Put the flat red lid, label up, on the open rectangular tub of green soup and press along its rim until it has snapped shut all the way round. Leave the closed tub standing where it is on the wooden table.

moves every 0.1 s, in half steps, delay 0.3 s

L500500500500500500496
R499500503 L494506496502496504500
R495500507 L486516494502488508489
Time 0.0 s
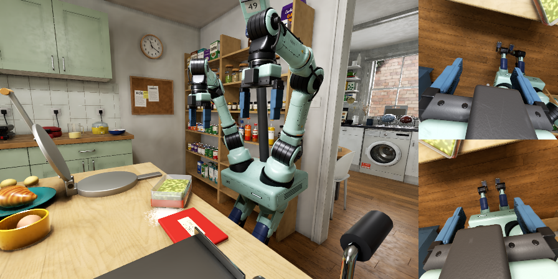C509 R490518442500600500442500582094e508472514 L534505379500600500442500582094e588472425

R489500514 L476530487504478516500
R484500521 L469540482504472521492
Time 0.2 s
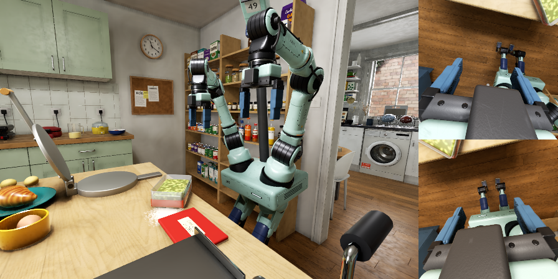C509 R490518442500600500442500582094e508472514 L534505379500600500442500582090e588472425

R478500531 L462546478504468525500
R474500538 L460548478504466525493
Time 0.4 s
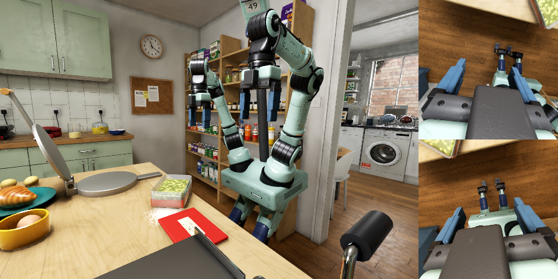C509 R489518443500600500442500582094e508472514 L532507378497600501439498579083e587472425

R469500545 L459546476504464527500
R468500547 L459546476504464527493
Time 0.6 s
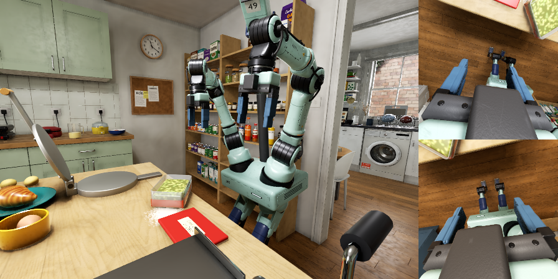C509 R488518445500600500442500582094e508471516 L529511377490600501432492573075e588472425

R464500549 L461546475503466528500
R464500549 L462546477503466528493
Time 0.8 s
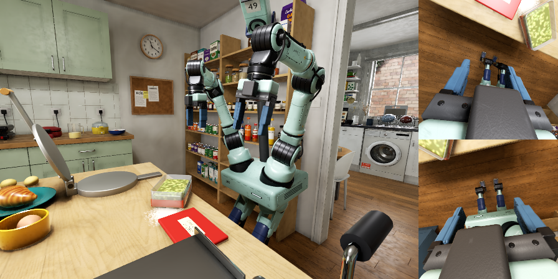C509 R486518449500600500442500582094e507471519 L526515375482598501426486566068e589472425

R464500549 L462546477504466527500
R467500546 L461546475504466527493
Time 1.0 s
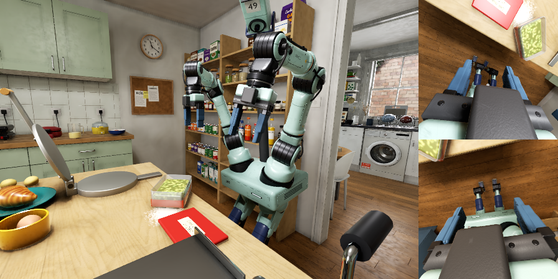C509 R483518453500600500442500582094e507471522 L522520372474597500420478557061e589472425

R469500542 L461546475504466527500
R475500535 L461544475504466525493
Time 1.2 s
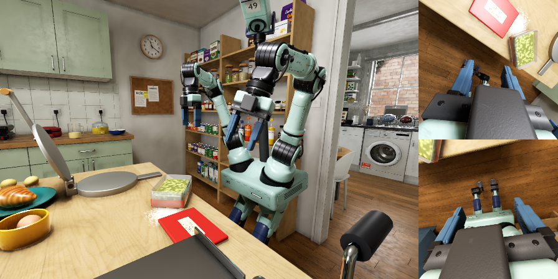C509 R479518457500600500442500582094e507471525 L518524370466594498417471548054e590471425

R480500528 L461544475504466525500
R486500521 L461544475504466527493
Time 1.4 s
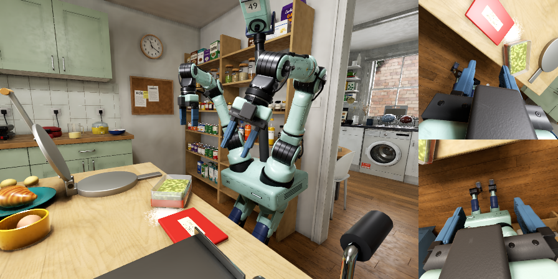C509 R476518462500600500442500582094e507471528 L515528368459591496415463538047e590472425

R490500512 L462546472504466527500
L462544474504464527493
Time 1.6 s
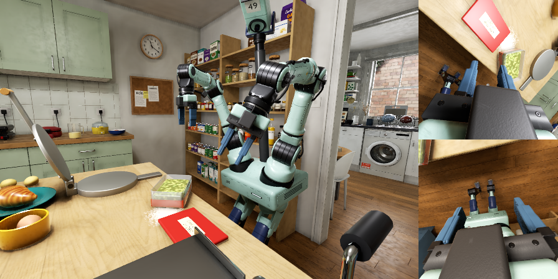C509 R474518465500600500442500582094e507470531 L510533365451587491415455526040e590472425

L464544473504464525500
L464544473503466528492
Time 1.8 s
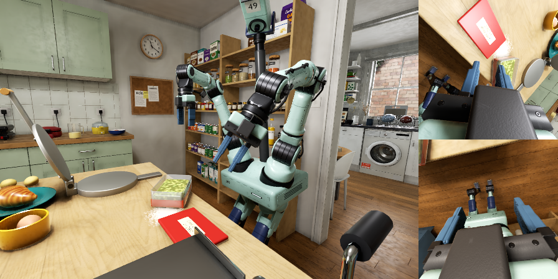C509 R473518467500600500442500582094e507470532 L507537363445583487417447516033e589472424

L464544473503466528500
L464546473504466527493
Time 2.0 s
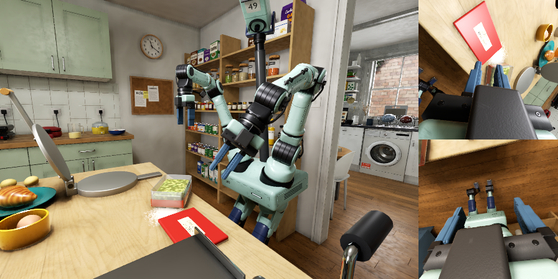C509 R473518467500600500442500582094e507470532 L504540361441579483419442509026e589473423

L464542473504466525500
L464542473504466525500
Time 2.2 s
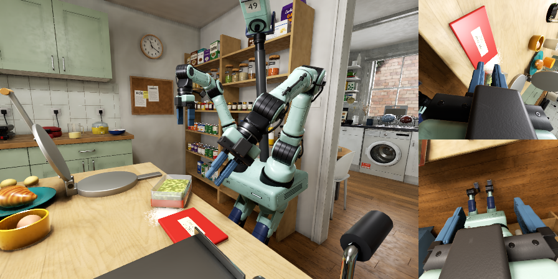C509 R473518467500600500442500582094e507470532 L501544359437574477424435500018e588473422

L469540478502472521496
L476536483504478516500
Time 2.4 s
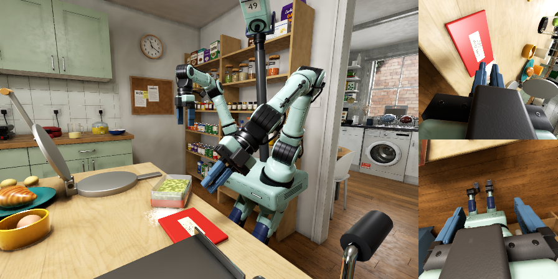C509 R473518467500600500442500582094e507470532 L498548356434569472430429491011e586474420

L484524486504482512500
L488518490503486510500
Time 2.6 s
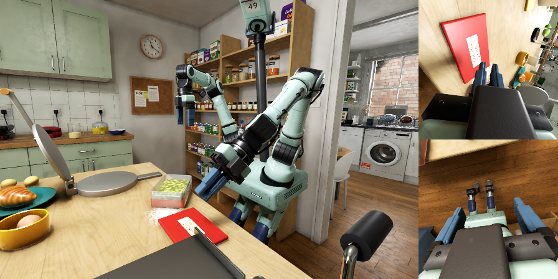C509 R473518467500600500442500582094e507470532 L494552354432564465437424483004e584476417

R501500502 L488514490501488511500e536542446
L488512488502486513495e537548444
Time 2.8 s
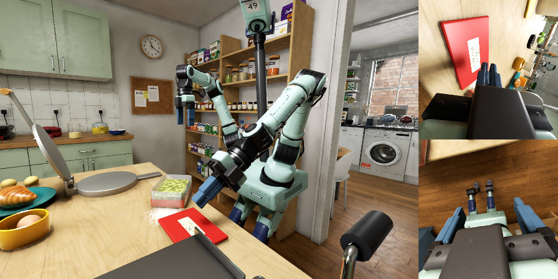C509 R473518467500600500442500582094e507470532 L492555353432562462441422478004e584478413

L483514484501484515500
L483516484501482515500
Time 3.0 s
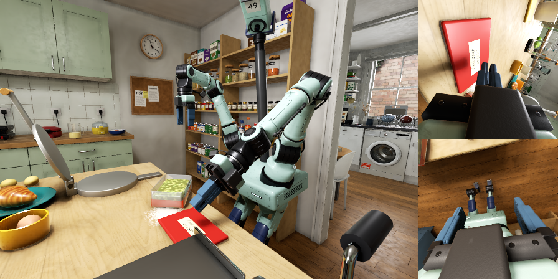C509 R473518467500600500442500582094e507470532 L491557352432561459444421475004e586481409

hold
L494504496
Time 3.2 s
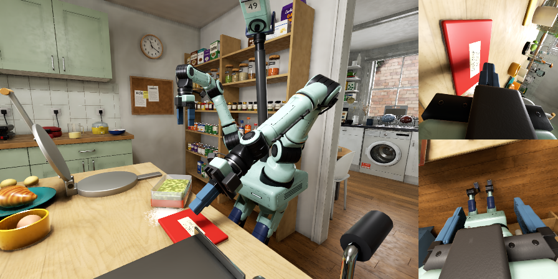C509 R473518467500600500442500582094e507470532 L490558350431558456449419472000e589485404

hold
hold
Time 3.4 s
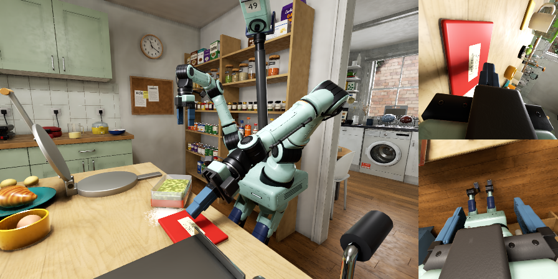C509 R473518467500600500442500582094e507470532 L489560349431555452455416469000e592492397

hold
L499516503
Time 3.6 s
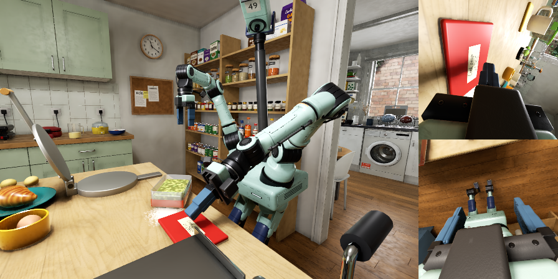C509 R473518467500600500442500582094e507470532 L489560349431555452455416469000e592492397

L498530505
L498538505
L502534504
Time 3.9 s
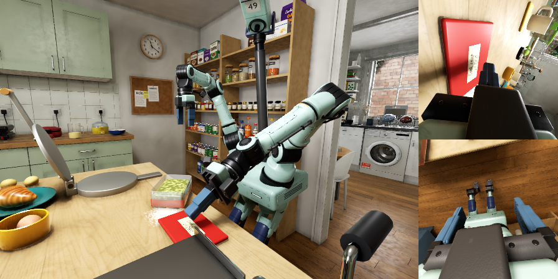C509 R473518467500600500442500582094e507470532 L489560349431555452455416469000e592493397

L519522502
L538510504
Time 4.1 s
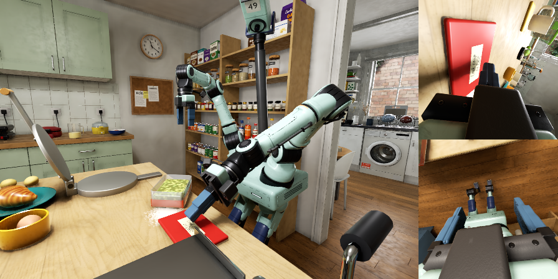C509 R473518467500600500442500582094e507470532 L488562349431555452455416469000e592495395

L563508505
L579510506
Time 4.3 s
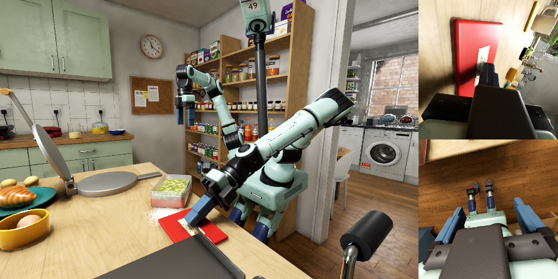C509 R473518467500600500442500582094e507470532 L488566350431555452455416469000e592497393

L588510506
L588510506
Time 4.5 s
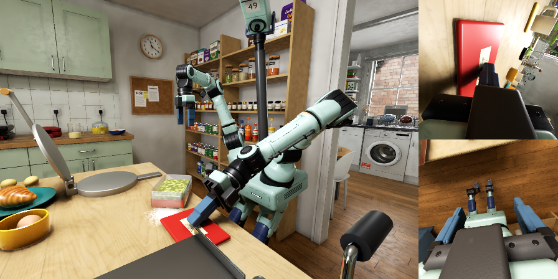C509 R473518467500600500442500582094e507470532 L492566350431554452456416470000e597497394

L577510506
L563506505
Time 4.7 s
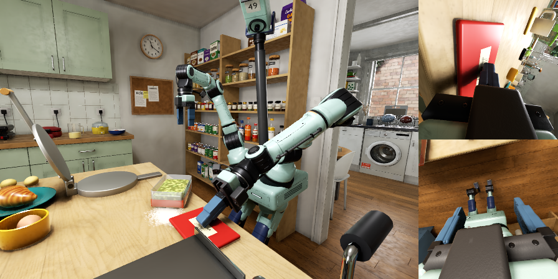C509 R473518467500600500442500582094e507470532 L497566350431553452456415470000e600496395

L541494502
L521482501
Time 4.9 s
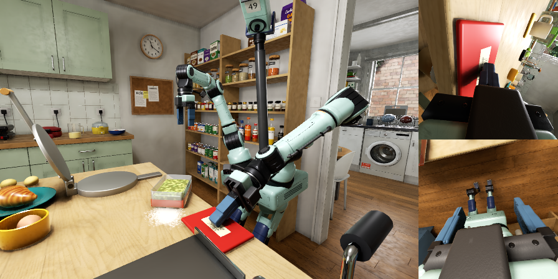C509 R473518467500600500442500582094e507470532 L505566351430553452456415470000e607495397

L504478500
hold
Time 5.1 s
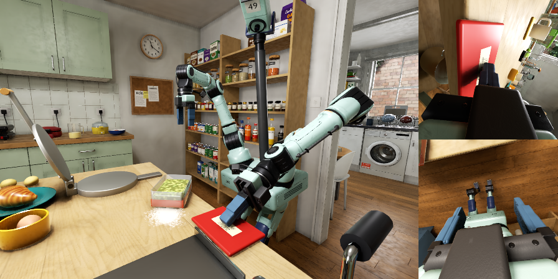C509 R473518467500600500442500582094e507470532 L512566352431553452456415470000e613494401

hold
hold
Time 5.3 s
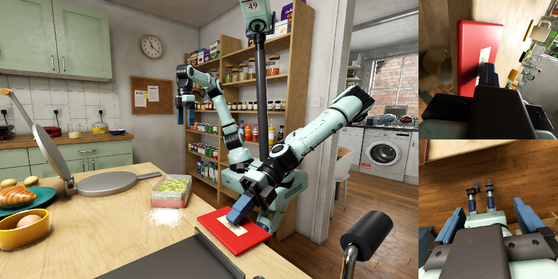C509 R473518467500600500442500582094e507470532 L513565352431554452456416469000e613493402

hold
hold
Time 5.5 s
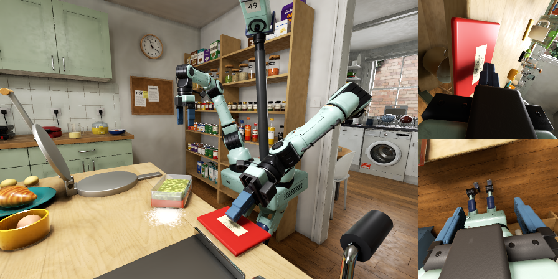C509 R473518467500600500442500582094e507470532 L513563352431554452455416469000e612491403

L511488508
L524480517497500504514
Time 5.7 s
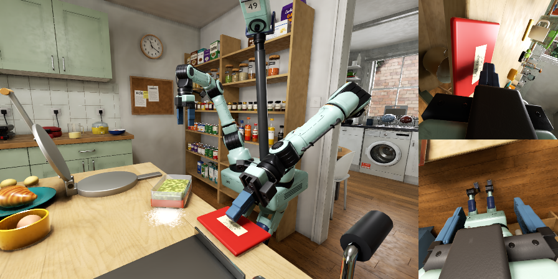C509 R473518467500600500442500582094e507470532 L513563352431554452455416469000e612491404

L540480527491500513507
L551488535485500523508
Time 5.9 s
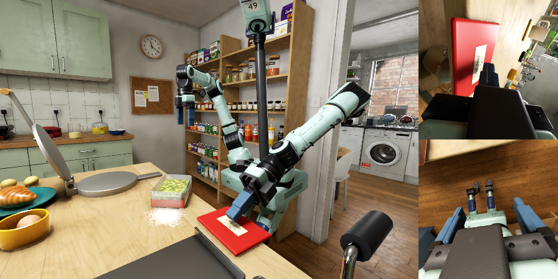C509 R473518467500600500442500582094e507470532 L513563352431554452455416469000e612491404

L556492537479502530500
L557494539478502533508
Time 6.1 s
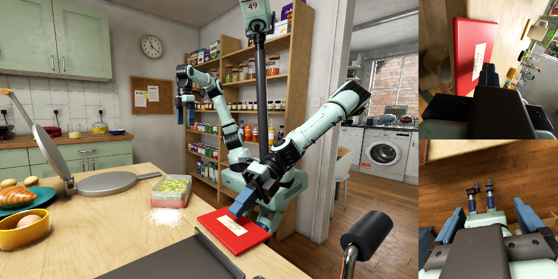C509 R473518467500600500442500582094e507470532 L516560354430552451457415471004e617491406

L548500534477502534500
L538508528477502534518e599678511
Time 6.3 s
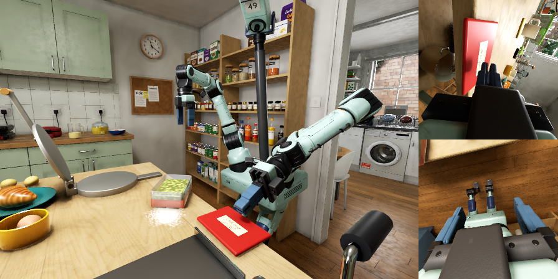C509 R473518467500600500442500582094e507470532 L520560357427546449463411474004e623495405

Re499500498 L521526516478500533500e571700507
L507540505478500533508
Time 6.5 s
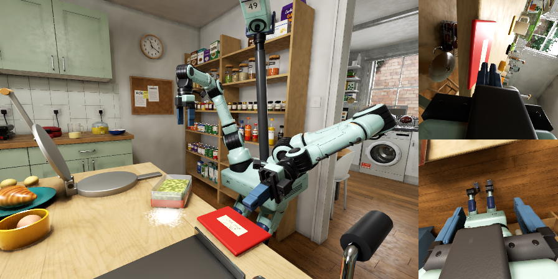C509 R473518467500600500442500582094e507470532 L526559360422534447472406481006e636507405

L496546500480500528500
L492542497485500523500
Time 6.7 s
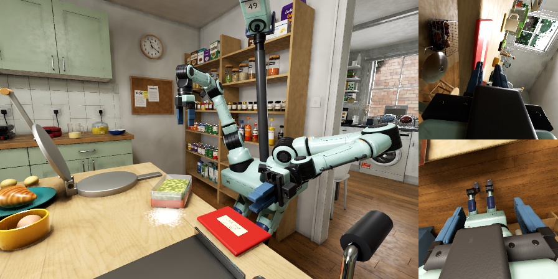C509 R473518467500600500442500582094e507470532 L529560362419522445482402488022e646522406

L495528498491500513500
hold
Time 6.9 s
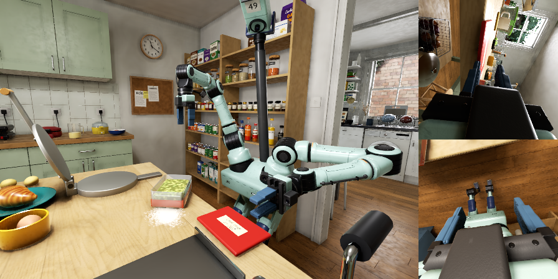C509 R473518467500600500442500582094e507470532 L529564363418510444492400494030e650541407

hold
hold
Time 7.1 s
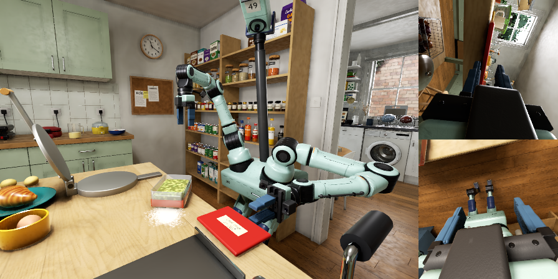C509 R473518467500600500442500582094e507470532 L528568362417501444499400499030e650562409

L489500492500500500503
L477500485500500500496
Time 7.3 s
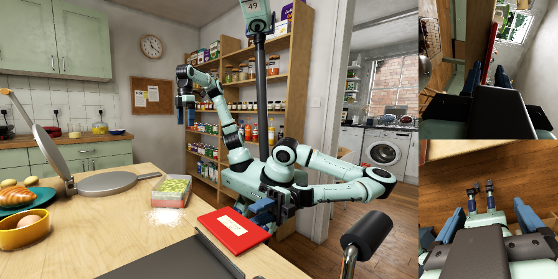C509 R473518467500600500442500582094e507470532 L528569362417500444500400500030e650563410

L467500478
L469500478
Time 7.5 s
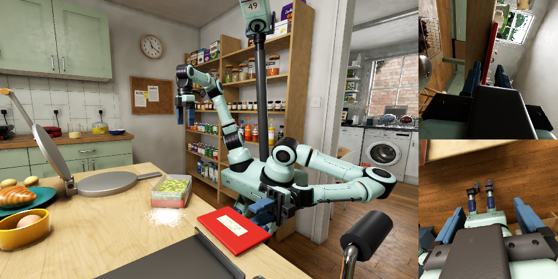C509 R473518467500600500442500582094e507470532 L528569362417500444500400500030e650563410

L479500484
hold
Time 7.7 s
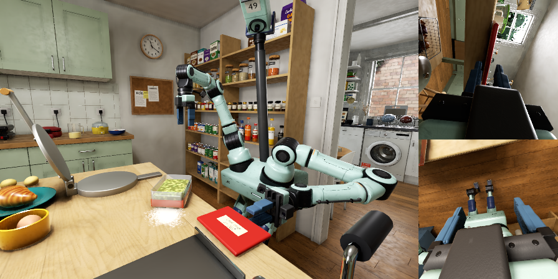C509 R473518467500600500442500582094e507470532 L526569361417500444500400500026e649563408

hold
L500500500500500500474
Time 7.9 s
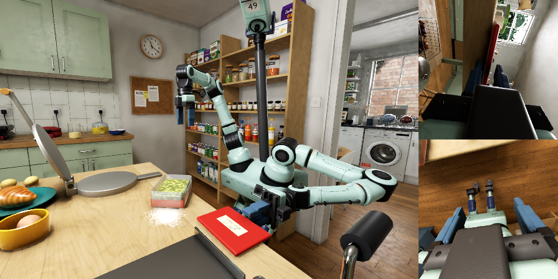C509 R473518467500600500442500582094e507470532 L523569359417500444500400500026e646563405

hold
hold
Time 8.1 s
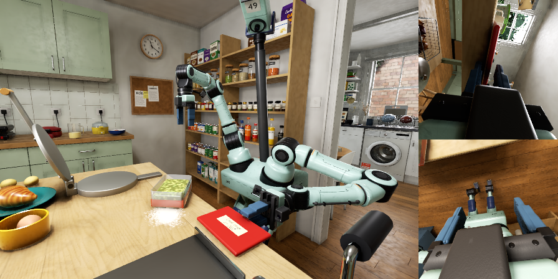C509 R473518467500600500442500582094e507470532 L523569358417500444500400500026e645563403

hold
hold
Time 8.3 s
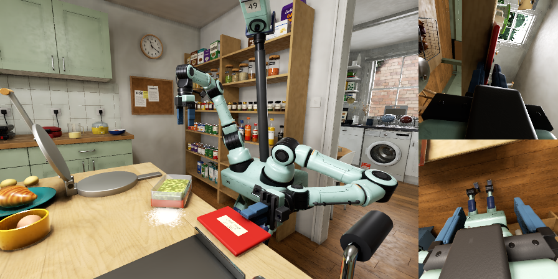C509 R473518467500600500442500582094e507470532 L522569358417500444500400500008e645563403

hold
L501482502
L500460500
L500426500
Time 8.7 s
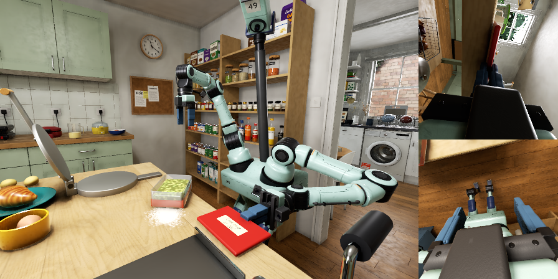C509 R473518467500600500442500582094e507470532 L522569358417500444500400500008e645563403

L495406503500502500500
L477406521500512500500
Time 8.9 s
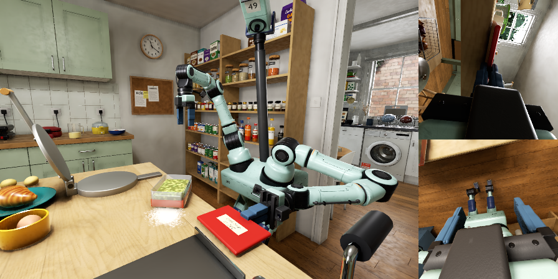C509 R473518467500600500442500582094e507470532 L523566358417500444500400500008e645560403

L454424538499522498500
L435456554501532497500
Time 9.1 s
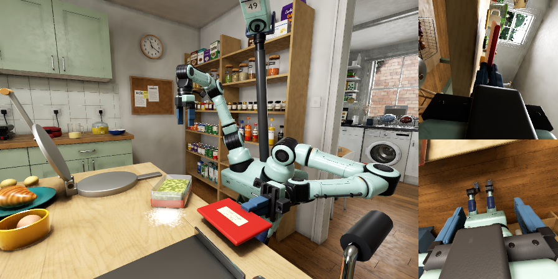C509 R473518467500600500442500582094e507470532 L523560358417500444500400500008e645557402

L424482562501536497500
L419500567501538497500
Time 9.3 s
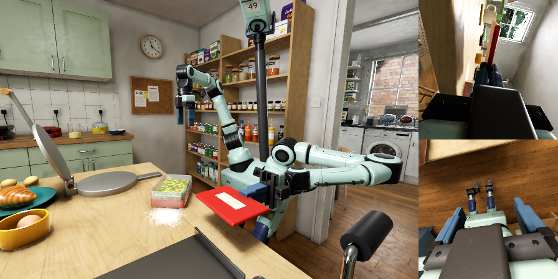C509 R473518467500600500442500582094e507470532 L519550361414501449499400500008e644544400

L418506570500540496500
L418506570500540496500
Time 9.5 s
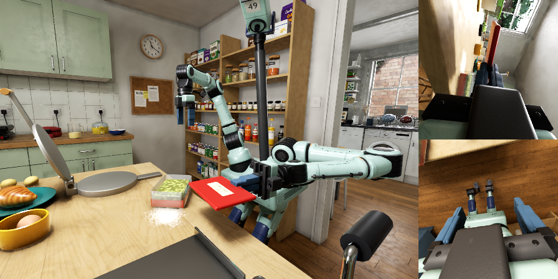C509 R473518467500600500442500582094e507470532 L514548365410502456498400499008e642541398

L421506570502542495500
L421506570503540496500
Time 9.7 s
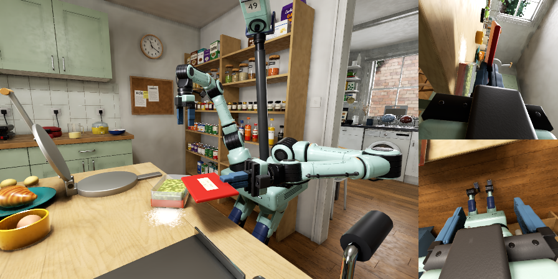C509 R473518467500600500442500582094e507470532 L507548371406503467497400500008e638540395

L425506569503540496500
L435504559501534497500
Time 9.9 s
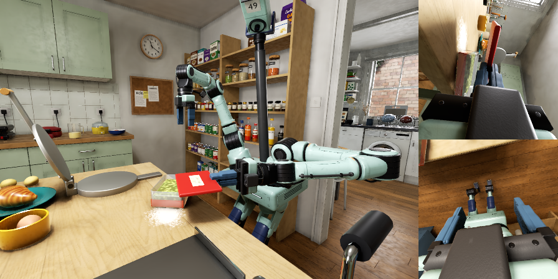C509 R473518467500600500442500582094e507470532 L500549377402504479496400500008e633540391

L451504545500526496500
L470502526499516498500
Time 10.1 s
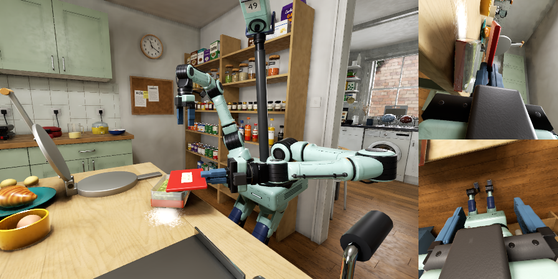C509 R473518467500600500442500582094e507470532 L493549384400505492495400500008e627540388

hold
L497500504
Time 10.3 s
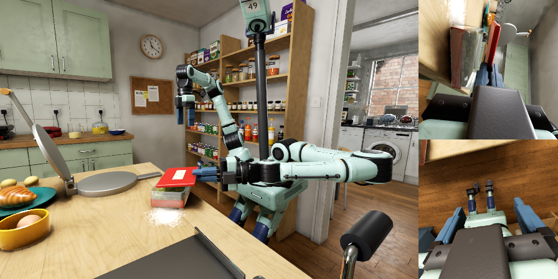C509 R473518467500600500442500582094e507470532 L487550389400506502494400500008e621540384

hold
hold
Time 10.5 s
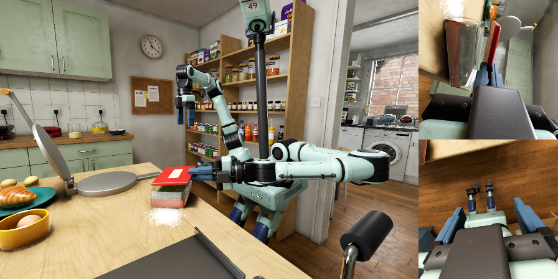C509 R473518467500600500442500582094e507470532 L484550391400507507493400501008e617539383

L502508499
L503516501
L503522501
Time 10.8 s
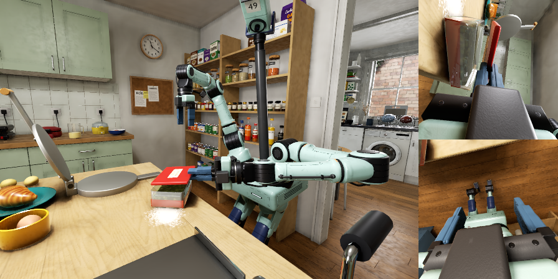C509 R473518467500600500442500582094e507470532 L484550392401507507493400501008e617540383

L503520501
L501514502
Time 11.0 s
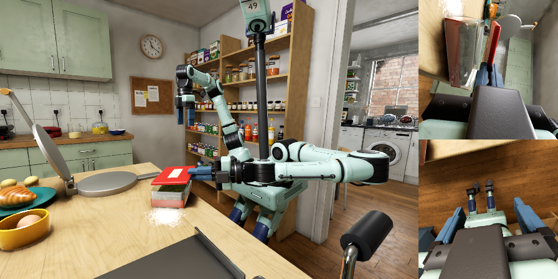C509 R473518467500600500442500582094e507470532 L484551391401507507493400501008e617541383

L501508502500500500522
hold
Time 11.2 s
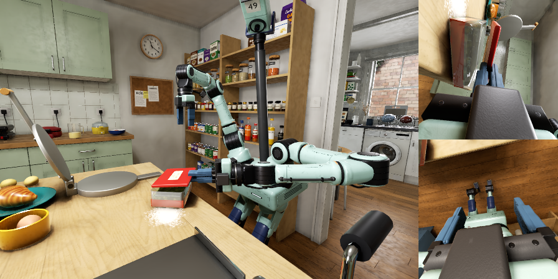C509 R473518467500600500442500582094e507470532 L484552392400507507493400501008e617542383

hold
hold
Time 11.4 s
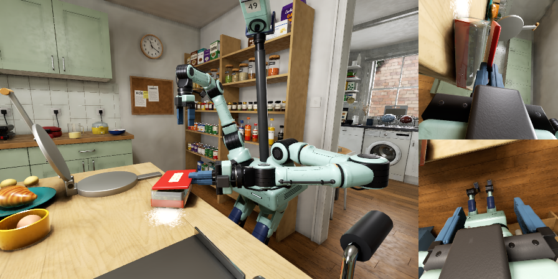C509 R473518467500600500442500582094e507470532 L485554392400507507493400501008e618544383

hold
hold
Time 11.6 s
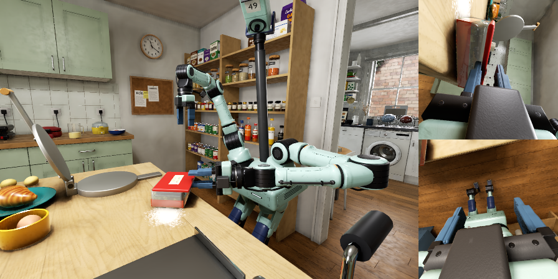C509 R473518467500600500442500582094e507470532 L485554392400507507493400501030e618544383

L508500498
L517500498
L523500497
L524498499
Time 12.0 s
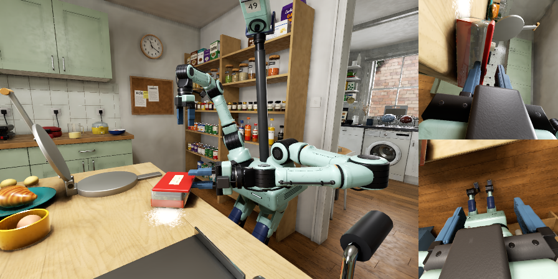C509 R473518467500600500442500582094e507470532 L485554392400507507493400500030e618544383

L517488498
L506480499500502500500
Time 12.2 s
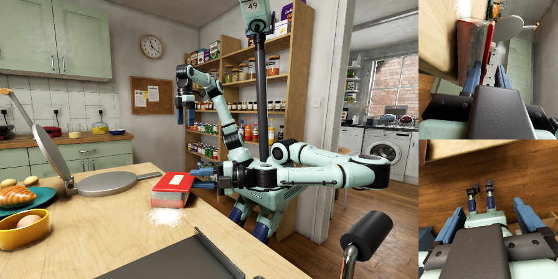C509 R473518467500600500442500582094e507470532 L486554392400507507493400501030e619544383

L496482500
L488492499
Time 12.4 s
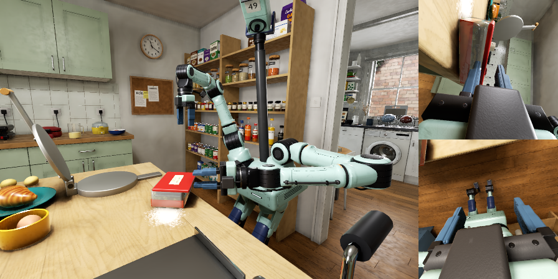C509 R473518467500600500442500582094e507470532 L489554391400507507493400500030e622544385

L485498501
L482500500
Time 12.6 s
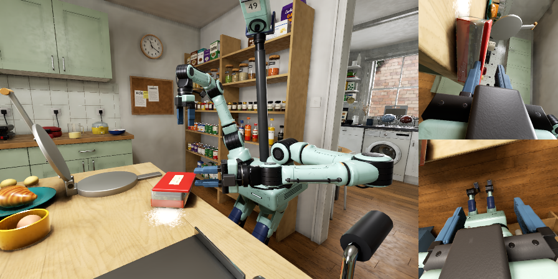C509 R473518467500600500442500582094e507470532 L489552391401507508493400500030e622543385

L483500502
L483500502
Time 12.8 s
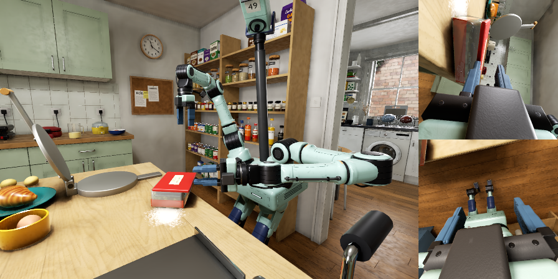C509 R473518467500600500442500582094e507470532 L488551391401507508493400501030e621542384

L489500501
hold
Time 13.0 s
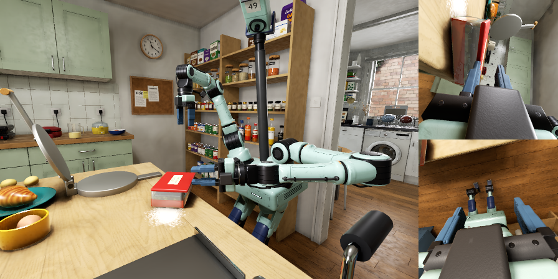C509 R473518467500600500442500582094e507470532 L486551391401507508493400501030e620542384

hold
hold
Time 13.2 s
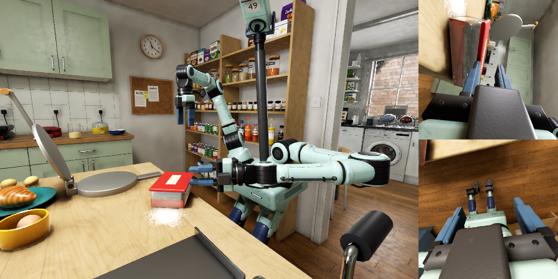C509 R473518467500600500442500582094e507470532 L485551392401507508493400501030e618541383

L506484499
L510468502501500497504
L491458518498500487500
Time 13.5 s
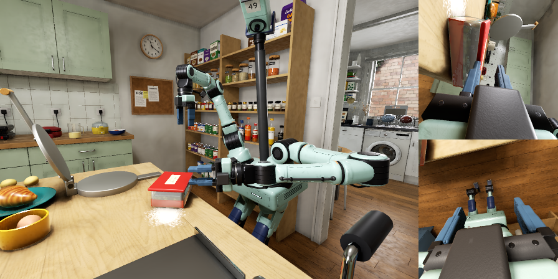C509 R473518467500600500442500582094e507470532 L484551392401507508493400501030e617541383

L463462538497500477506
L436474556497500466500
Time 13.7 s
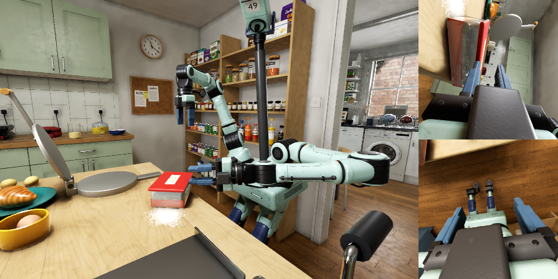C509 R473518467500600500442500582094e507470532 L485550391401507508493400501030e618541383

L426490562498500461503
L433500558497500463500
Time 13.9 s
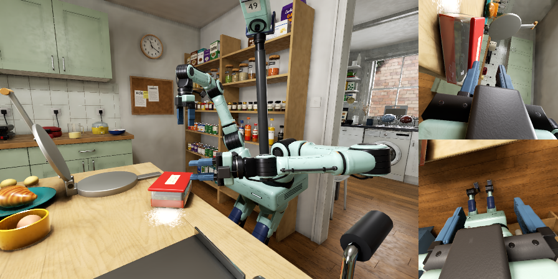C509 R473518467500600500442500582094e507470532 L483545394401513508487401501039e615527384

L448504544497500472500
L470518526498500483500
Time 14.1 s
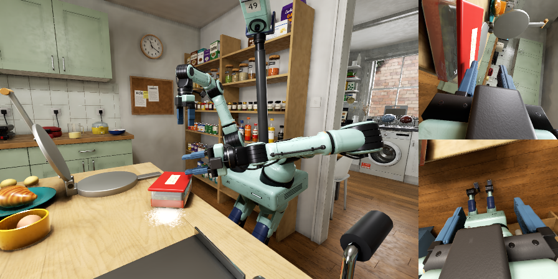C509 R473518467500600500442500582094e507470532 L478544398403522508478402502042e611519385

L487536511
L498550501
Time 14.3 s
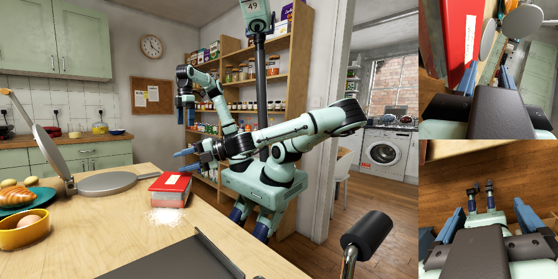C509 R473518467500600500442500582094e507470532 L472544404406533508467406503042e600504390

L502550499
L503542501
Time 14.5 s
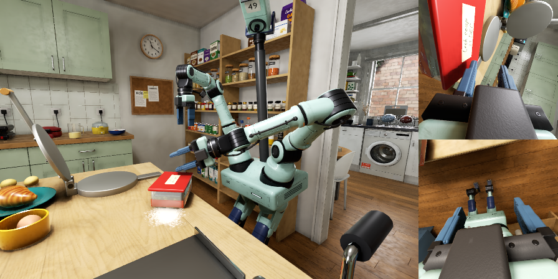C509 R473518467500600500442500582094e507470532 L470546406407537508463407503042e594497393

L502534499
L500500500
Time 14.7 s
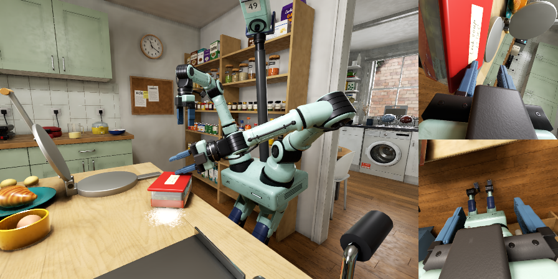C509 R473518467500600500442500582094e507470532 L469548406407536508464407503038e593499392

L497466499
L481458498
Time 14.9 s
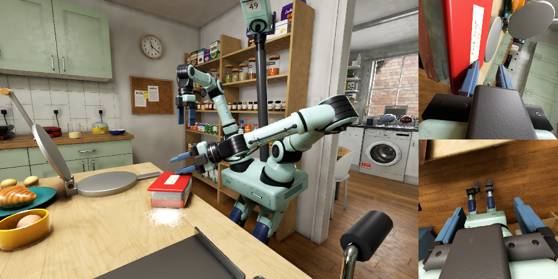C509 R473518467500600500442500582094e507470532 L470549406406534507466406504034e593502390

L462462499
L445488501
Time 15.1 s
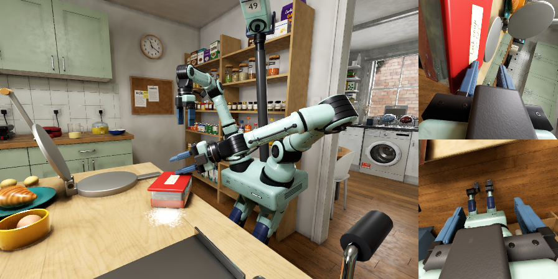C509 R472518467500600500442500582094e507471532 L469548406407536508464407503042e593499392

L442508500
L460528500
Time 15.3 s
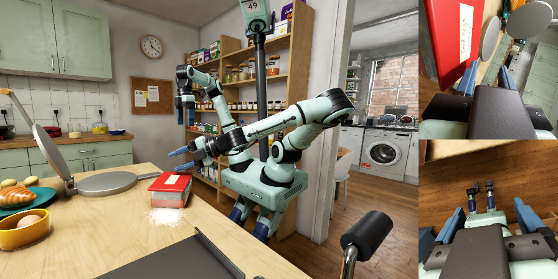C509 R473518467500600500442500582094e507471532 L468544406407537508463407503042e593497394

L484542499
L497550499
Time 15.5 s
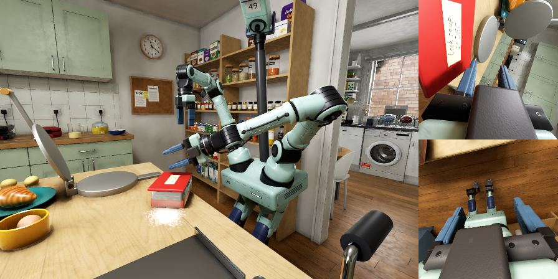C509 R473518467500600500442500582094e507471532 L462543406408537508463407503042e588495395

L500542500
L502504499
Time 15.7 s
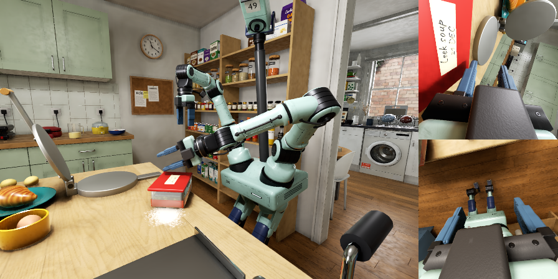C509 R473518467500600500442500582094e507470532 L459546406408538508463407503042e583496394

L500470491
L494460452
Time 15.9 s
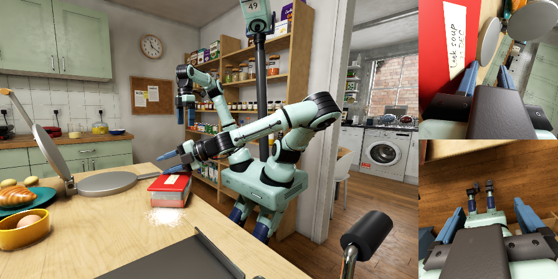C509 R473518467500600500442500582094e507470532 L459548406407536508464407504038e582500392

L490462409
L492488377
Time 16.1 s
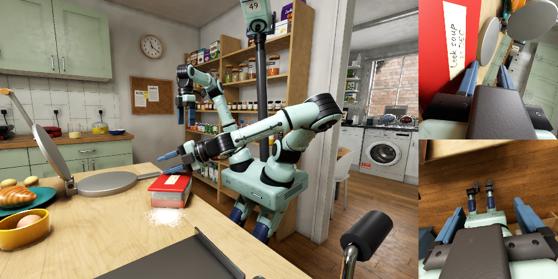C509 R473518467500600500442500582094e507470532 L459548406407537508463407503042e583499392

L491508375
L494528411
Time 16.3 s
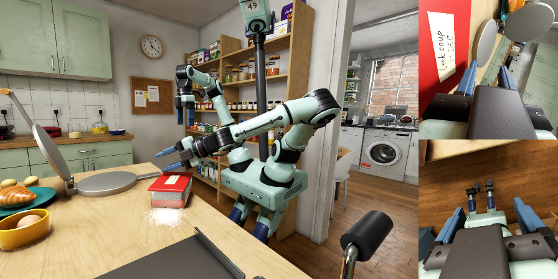C509 R473518467500600500442500582094e507470532 L458543399408537508463407503042e583497393

L497544459
L500550491
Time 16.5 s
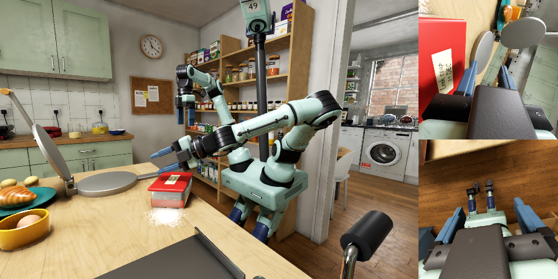C509 R473518467500600500442500582094e507470532 L457543390408538508463407503042e583498392

L502544499
L502504499
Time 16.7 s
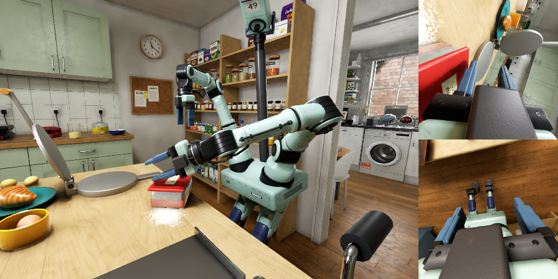C509 R473518467500600500442500582094e507470532 L457546382408538508462407503042e582503390

L502468499
L519460497
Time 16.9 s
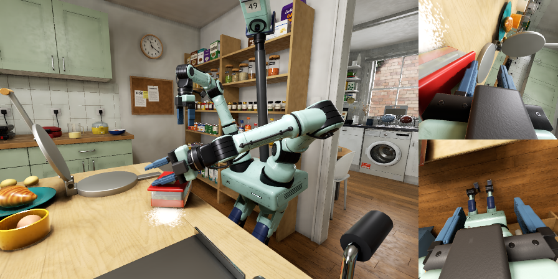C509 R473517467500600500442500582094e507470532 L457548382407536508464407504038e582507387

L539460494
L559488493
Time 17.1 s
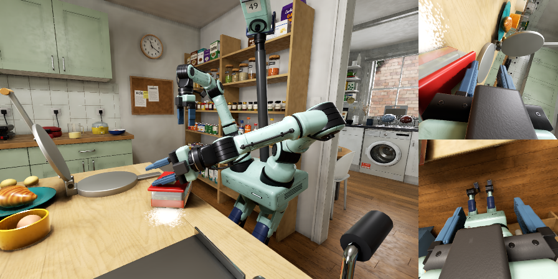C509 R473518467500600500442500582094e507470532 L457548382407536508464407503040e583507387

L557506489
L537530493
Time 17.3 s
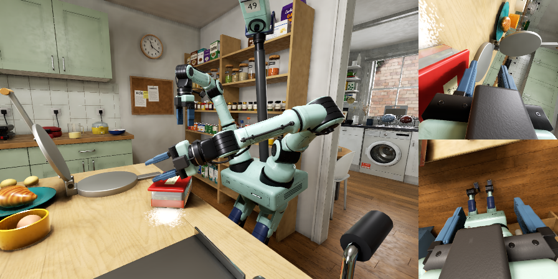C509 R473518467500600500442500582094e507470532 L460543381408537508463407503042e585502390

L517544498
L503552501
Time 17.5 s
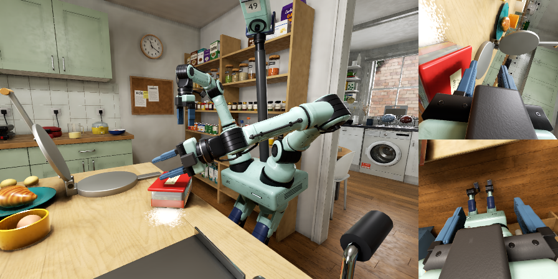C509 R473518467500600500442500582094e507470532 L464543381408538508463407503042e588501390

L500550500
L500542500
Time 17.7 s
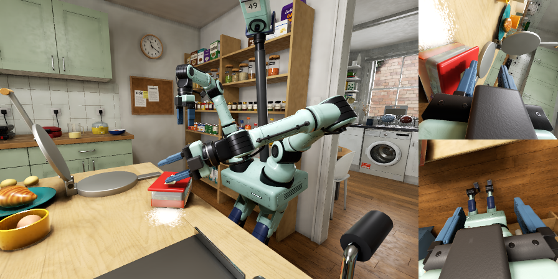C509 R473518467500600500442500582094e507470532 L467546380408538508463407503042e592503390

L500534500
L497500499
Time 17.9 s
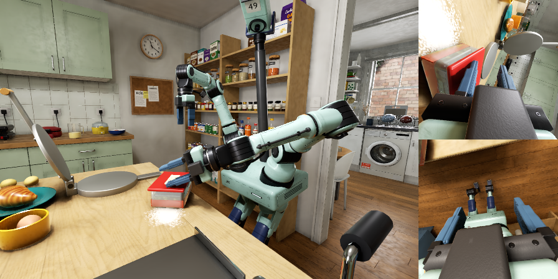C509 R473517467500600500442500582094e507470532 L468549380407536508464407504037e593507387

L502466499
L520458499
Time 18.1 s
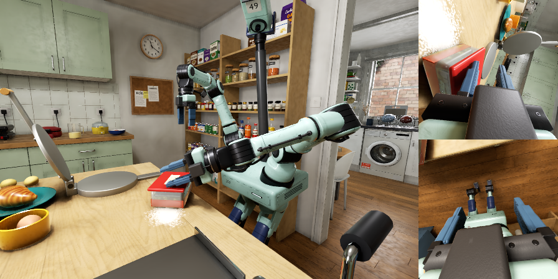C509 R473518467500600500442500582094e507470532 L468549380407535507465406504035e593508387

L541460502
L557488503
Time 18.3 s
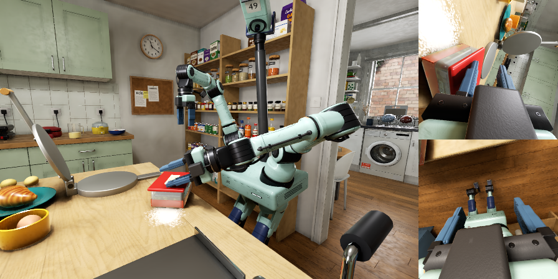C509 R473518467500600500442500582094e507470532 L467548380407536508464407503040e593508387

L556508501
L538530499
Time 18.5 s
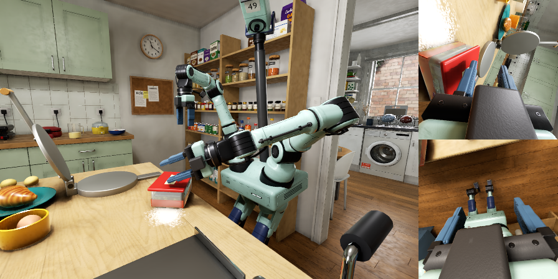C509 R472518467500600500442500582094e507471532 L469544380407537508463407503042e594503390

L518544500
L504552503
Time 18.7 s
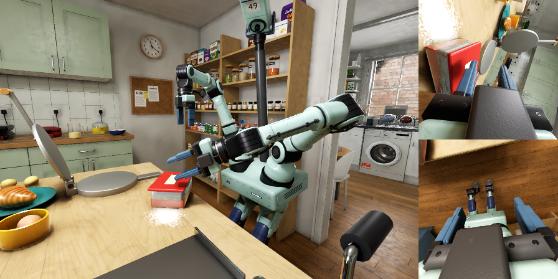C509 R473518467500600500442500582094e507470532 L475543380408538508463407503042e598501391

L500542500
L500502500
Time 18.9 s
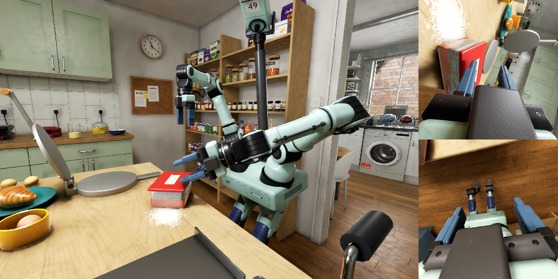C509 R473518467500600500442500582094e507470532 L478546380408538508463407503042e602502391

L499468507
L503458537
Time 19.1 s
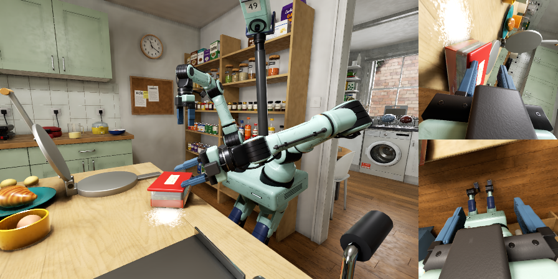C509 R473518467500600500442500582094e507470532 L478548380407537508464407503038e603505389

L505462573
L509490598
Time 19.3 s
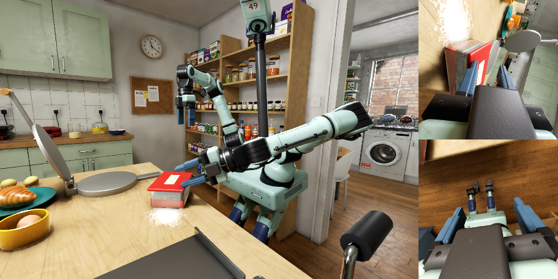C509 R473518467500600500442500582094e507470532 L478548380407536508464407503040e603507389

L507508599
L505528569
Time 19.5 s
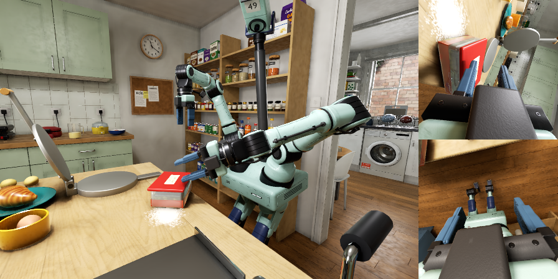C509 R473518467500600500442500582094e507470532 L479544383408537508463407503042e603502392

L503542534
L502552508
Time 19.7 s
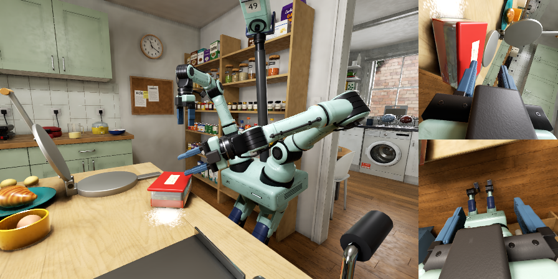C509 R473518467500600500442500582094e507470532 L479543393408538508463407503042e604499394

L500544500
L500502500
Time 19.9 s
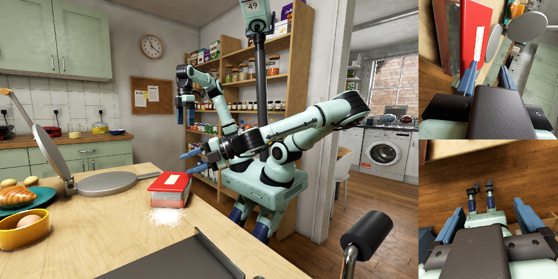C509 R473518467500600500442500582094e507470532 L480547399408538508463407503042e605500393

L502468499501500497500
L512464496502500504500
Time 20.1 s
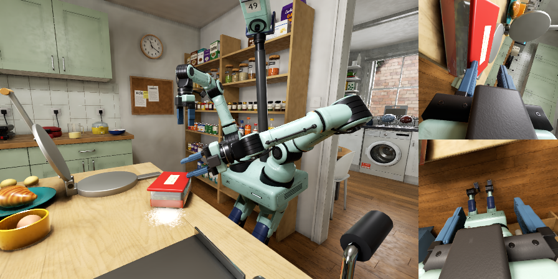C509 R473518467500600500442500582094e507470532 L480548399407536507464407503038e605502392

L529474495502500517489
L546500493503500528500
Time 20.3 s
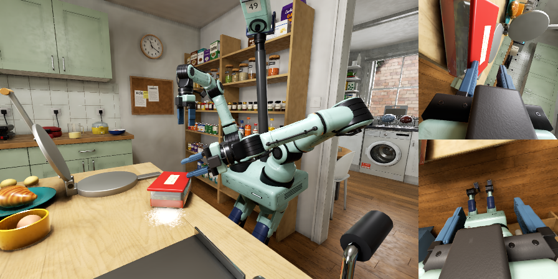C509 R473518467500600500442500582094e507470532 L480547399407537508464407503042e605502392

L550512488503500534489
L536526491503500532500
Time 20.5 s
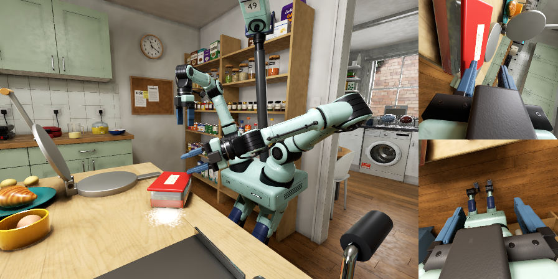C509 R472518467500600500442500582094e507470532 L481544399407535508465406503042e606500394

L518538496503500528500
L502546499502500521500
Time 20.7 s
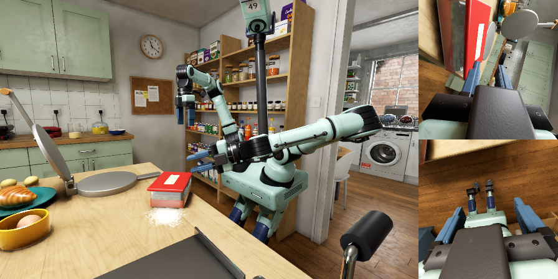C509 R473518467500600500442500582094e507470532 L485545398404526508474403502030e612508390

L496544500501500515500
L496530500500500509500
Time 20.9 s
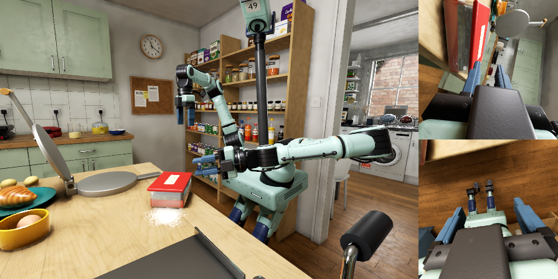C509 R473518467500600500442500582094e507470532 L489548397401514508486401501030e621530386

L498514501
hold
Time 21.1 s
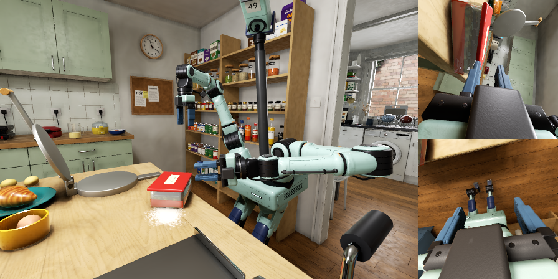C509 R473518467500600500442500582094e507470532 L489551397401510508490400500030e621536385

R500500500
hold
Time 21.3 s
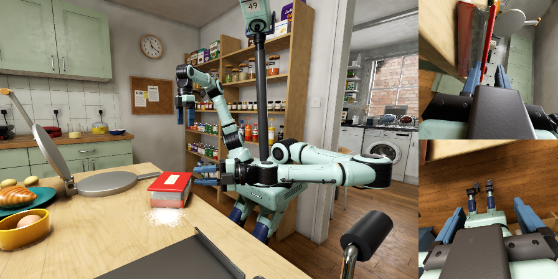C509 R473518467500600500442500582094e507470532 L488554397401507508493400501030e621543384

hold
L492502502
L483502502
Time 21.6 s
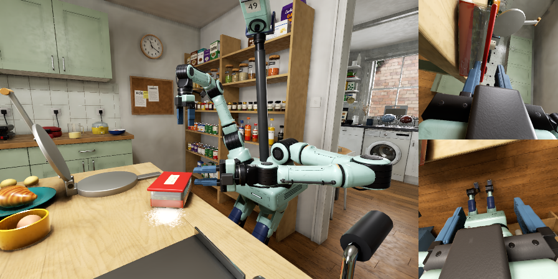C509 R473518467500600500442500582094e507470532 L488554397401507508493400501030e621544384

L477502503
L477500503
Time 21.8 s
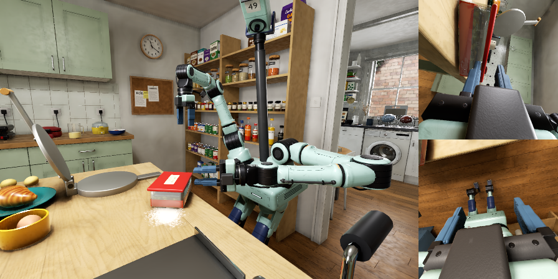C509 R473518467500600500442500582094e507470532 L488554397401507508493400501030e621544384

L483494502
L491488500
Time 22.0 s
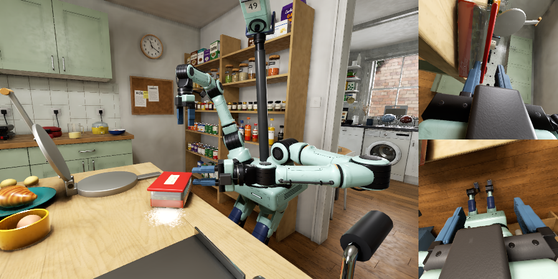C509 R473518467500600500442500582094e507470532 L486554398401507508493400501030e618545383

hold
hold
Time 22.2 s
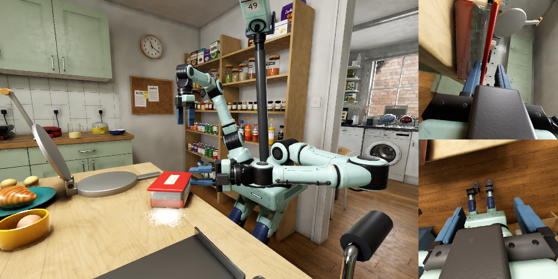C509 R473518467500600500442500582094e507470532 L484554398401507508493400501030e617545383

hold
hold
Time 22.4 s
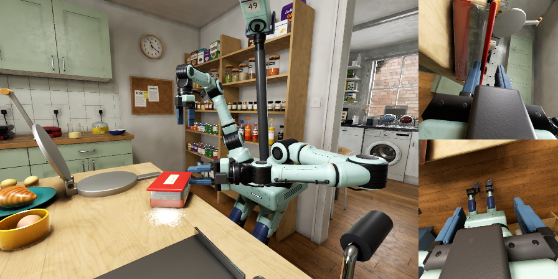C509 R473518467500600500442500582094e507470532 L484553398401507508493400501030e616544382

L498494501
L498492501
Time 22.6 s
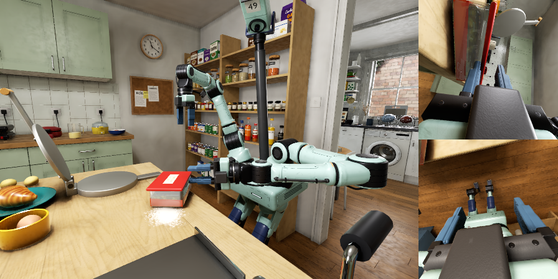C509 R473518467500600500442500582094e507470532 L484553398401507508493400501030e616543382

L498492501
L500496500
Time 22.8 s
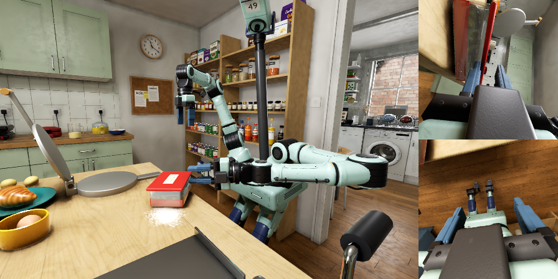C509 R473518467500600500442500582094e507470532 L484553398401507508493400501030e616543382

hold
hold
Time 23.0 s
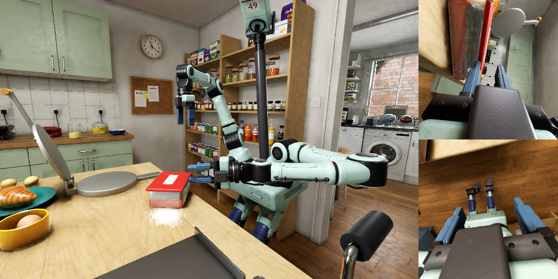C509 R473518467500600500442500582094e507470532 L483552398401507508493400501030e616542382

hold
L521500498
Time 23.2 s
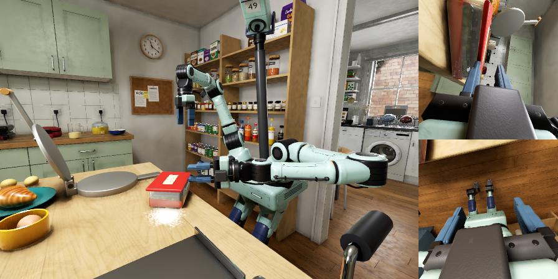C509 R473518467500600500442500582094e507470532 L483551398401507508493400501030e616542382

L545498496500500500516
L573482495
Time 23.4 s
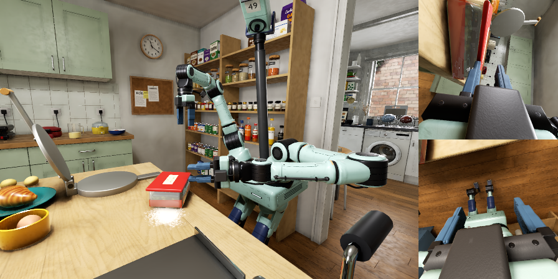C509 R473518467500600500442500582094e507470532 L483551398401507508493400500030e616542382

L590462493500500500523
L597442492
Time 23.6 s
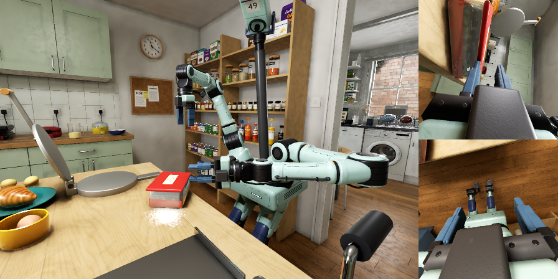C509 R473518467500600500442500582094e507470532 L485551398401507508493400500032e616542382

L595434493500500500511
L578440495
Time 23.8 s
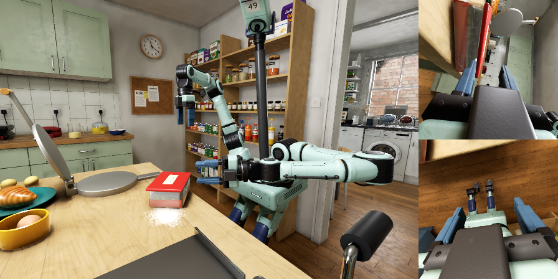C509 R473518467500600500442500582094e507470532 L492550397401507508493400500060e623541385

L558452496
L533472499
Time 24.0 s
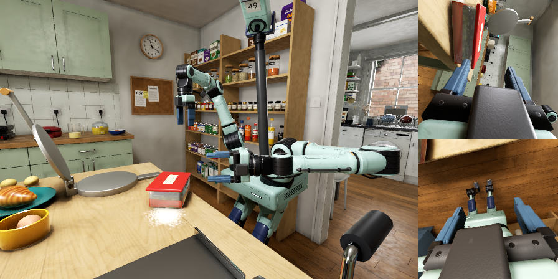C509 R473518467500600500442500582094e507470532 L501544396401507508493400500080e632537391

hold
hold
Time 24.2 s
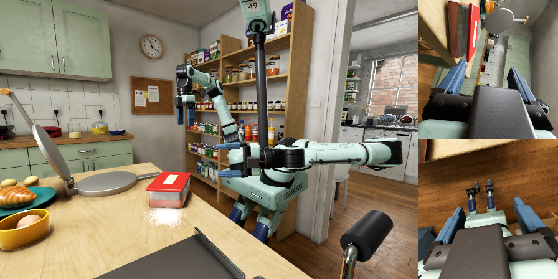C509 R473518467500600500442500582094e507470532 L508539396401507508493400501080e640532397

hold
hold
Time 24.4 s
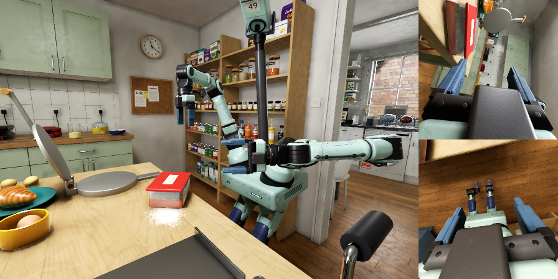C509 R473518467500600500442500582094e507470532 L511537396401507508493400500080e643530401

hold
hold
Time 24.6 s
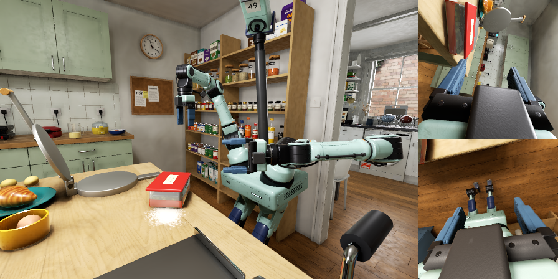C509 R473518467500600500442500582094e507470532 L511537396401507508493400500080e643530401

hold
hold
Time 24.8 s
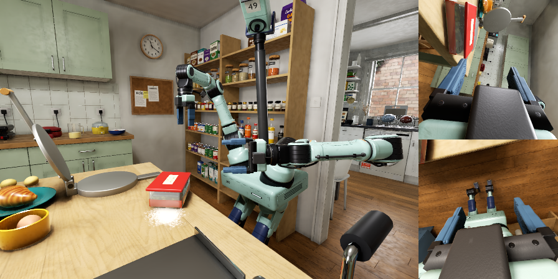C509 R473518467500600500442500582094e507470532 L511537396401507508493400500080e643530401

hold
hold
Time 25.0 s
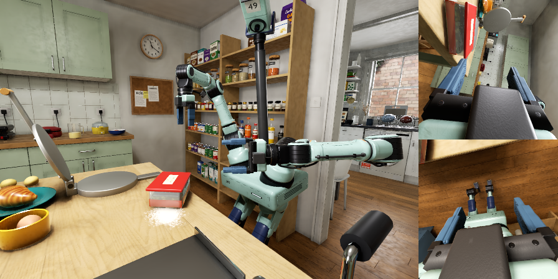C509 R473518467500600500442500582094e507470532 L511537396401507508493400500080e643530401

hold
hold
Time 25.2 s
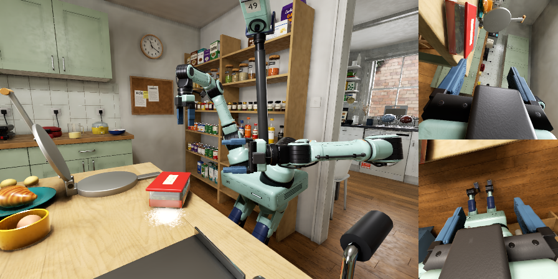C509 R473518467500600500442500582094e507470532 L511537396401507508493400500080e643530401

hold
hold
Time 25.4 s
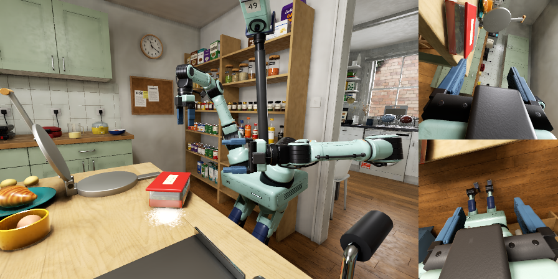C509 R473518467500600500442500582094e507470532 L511537396401507508493400500080e643530401

done
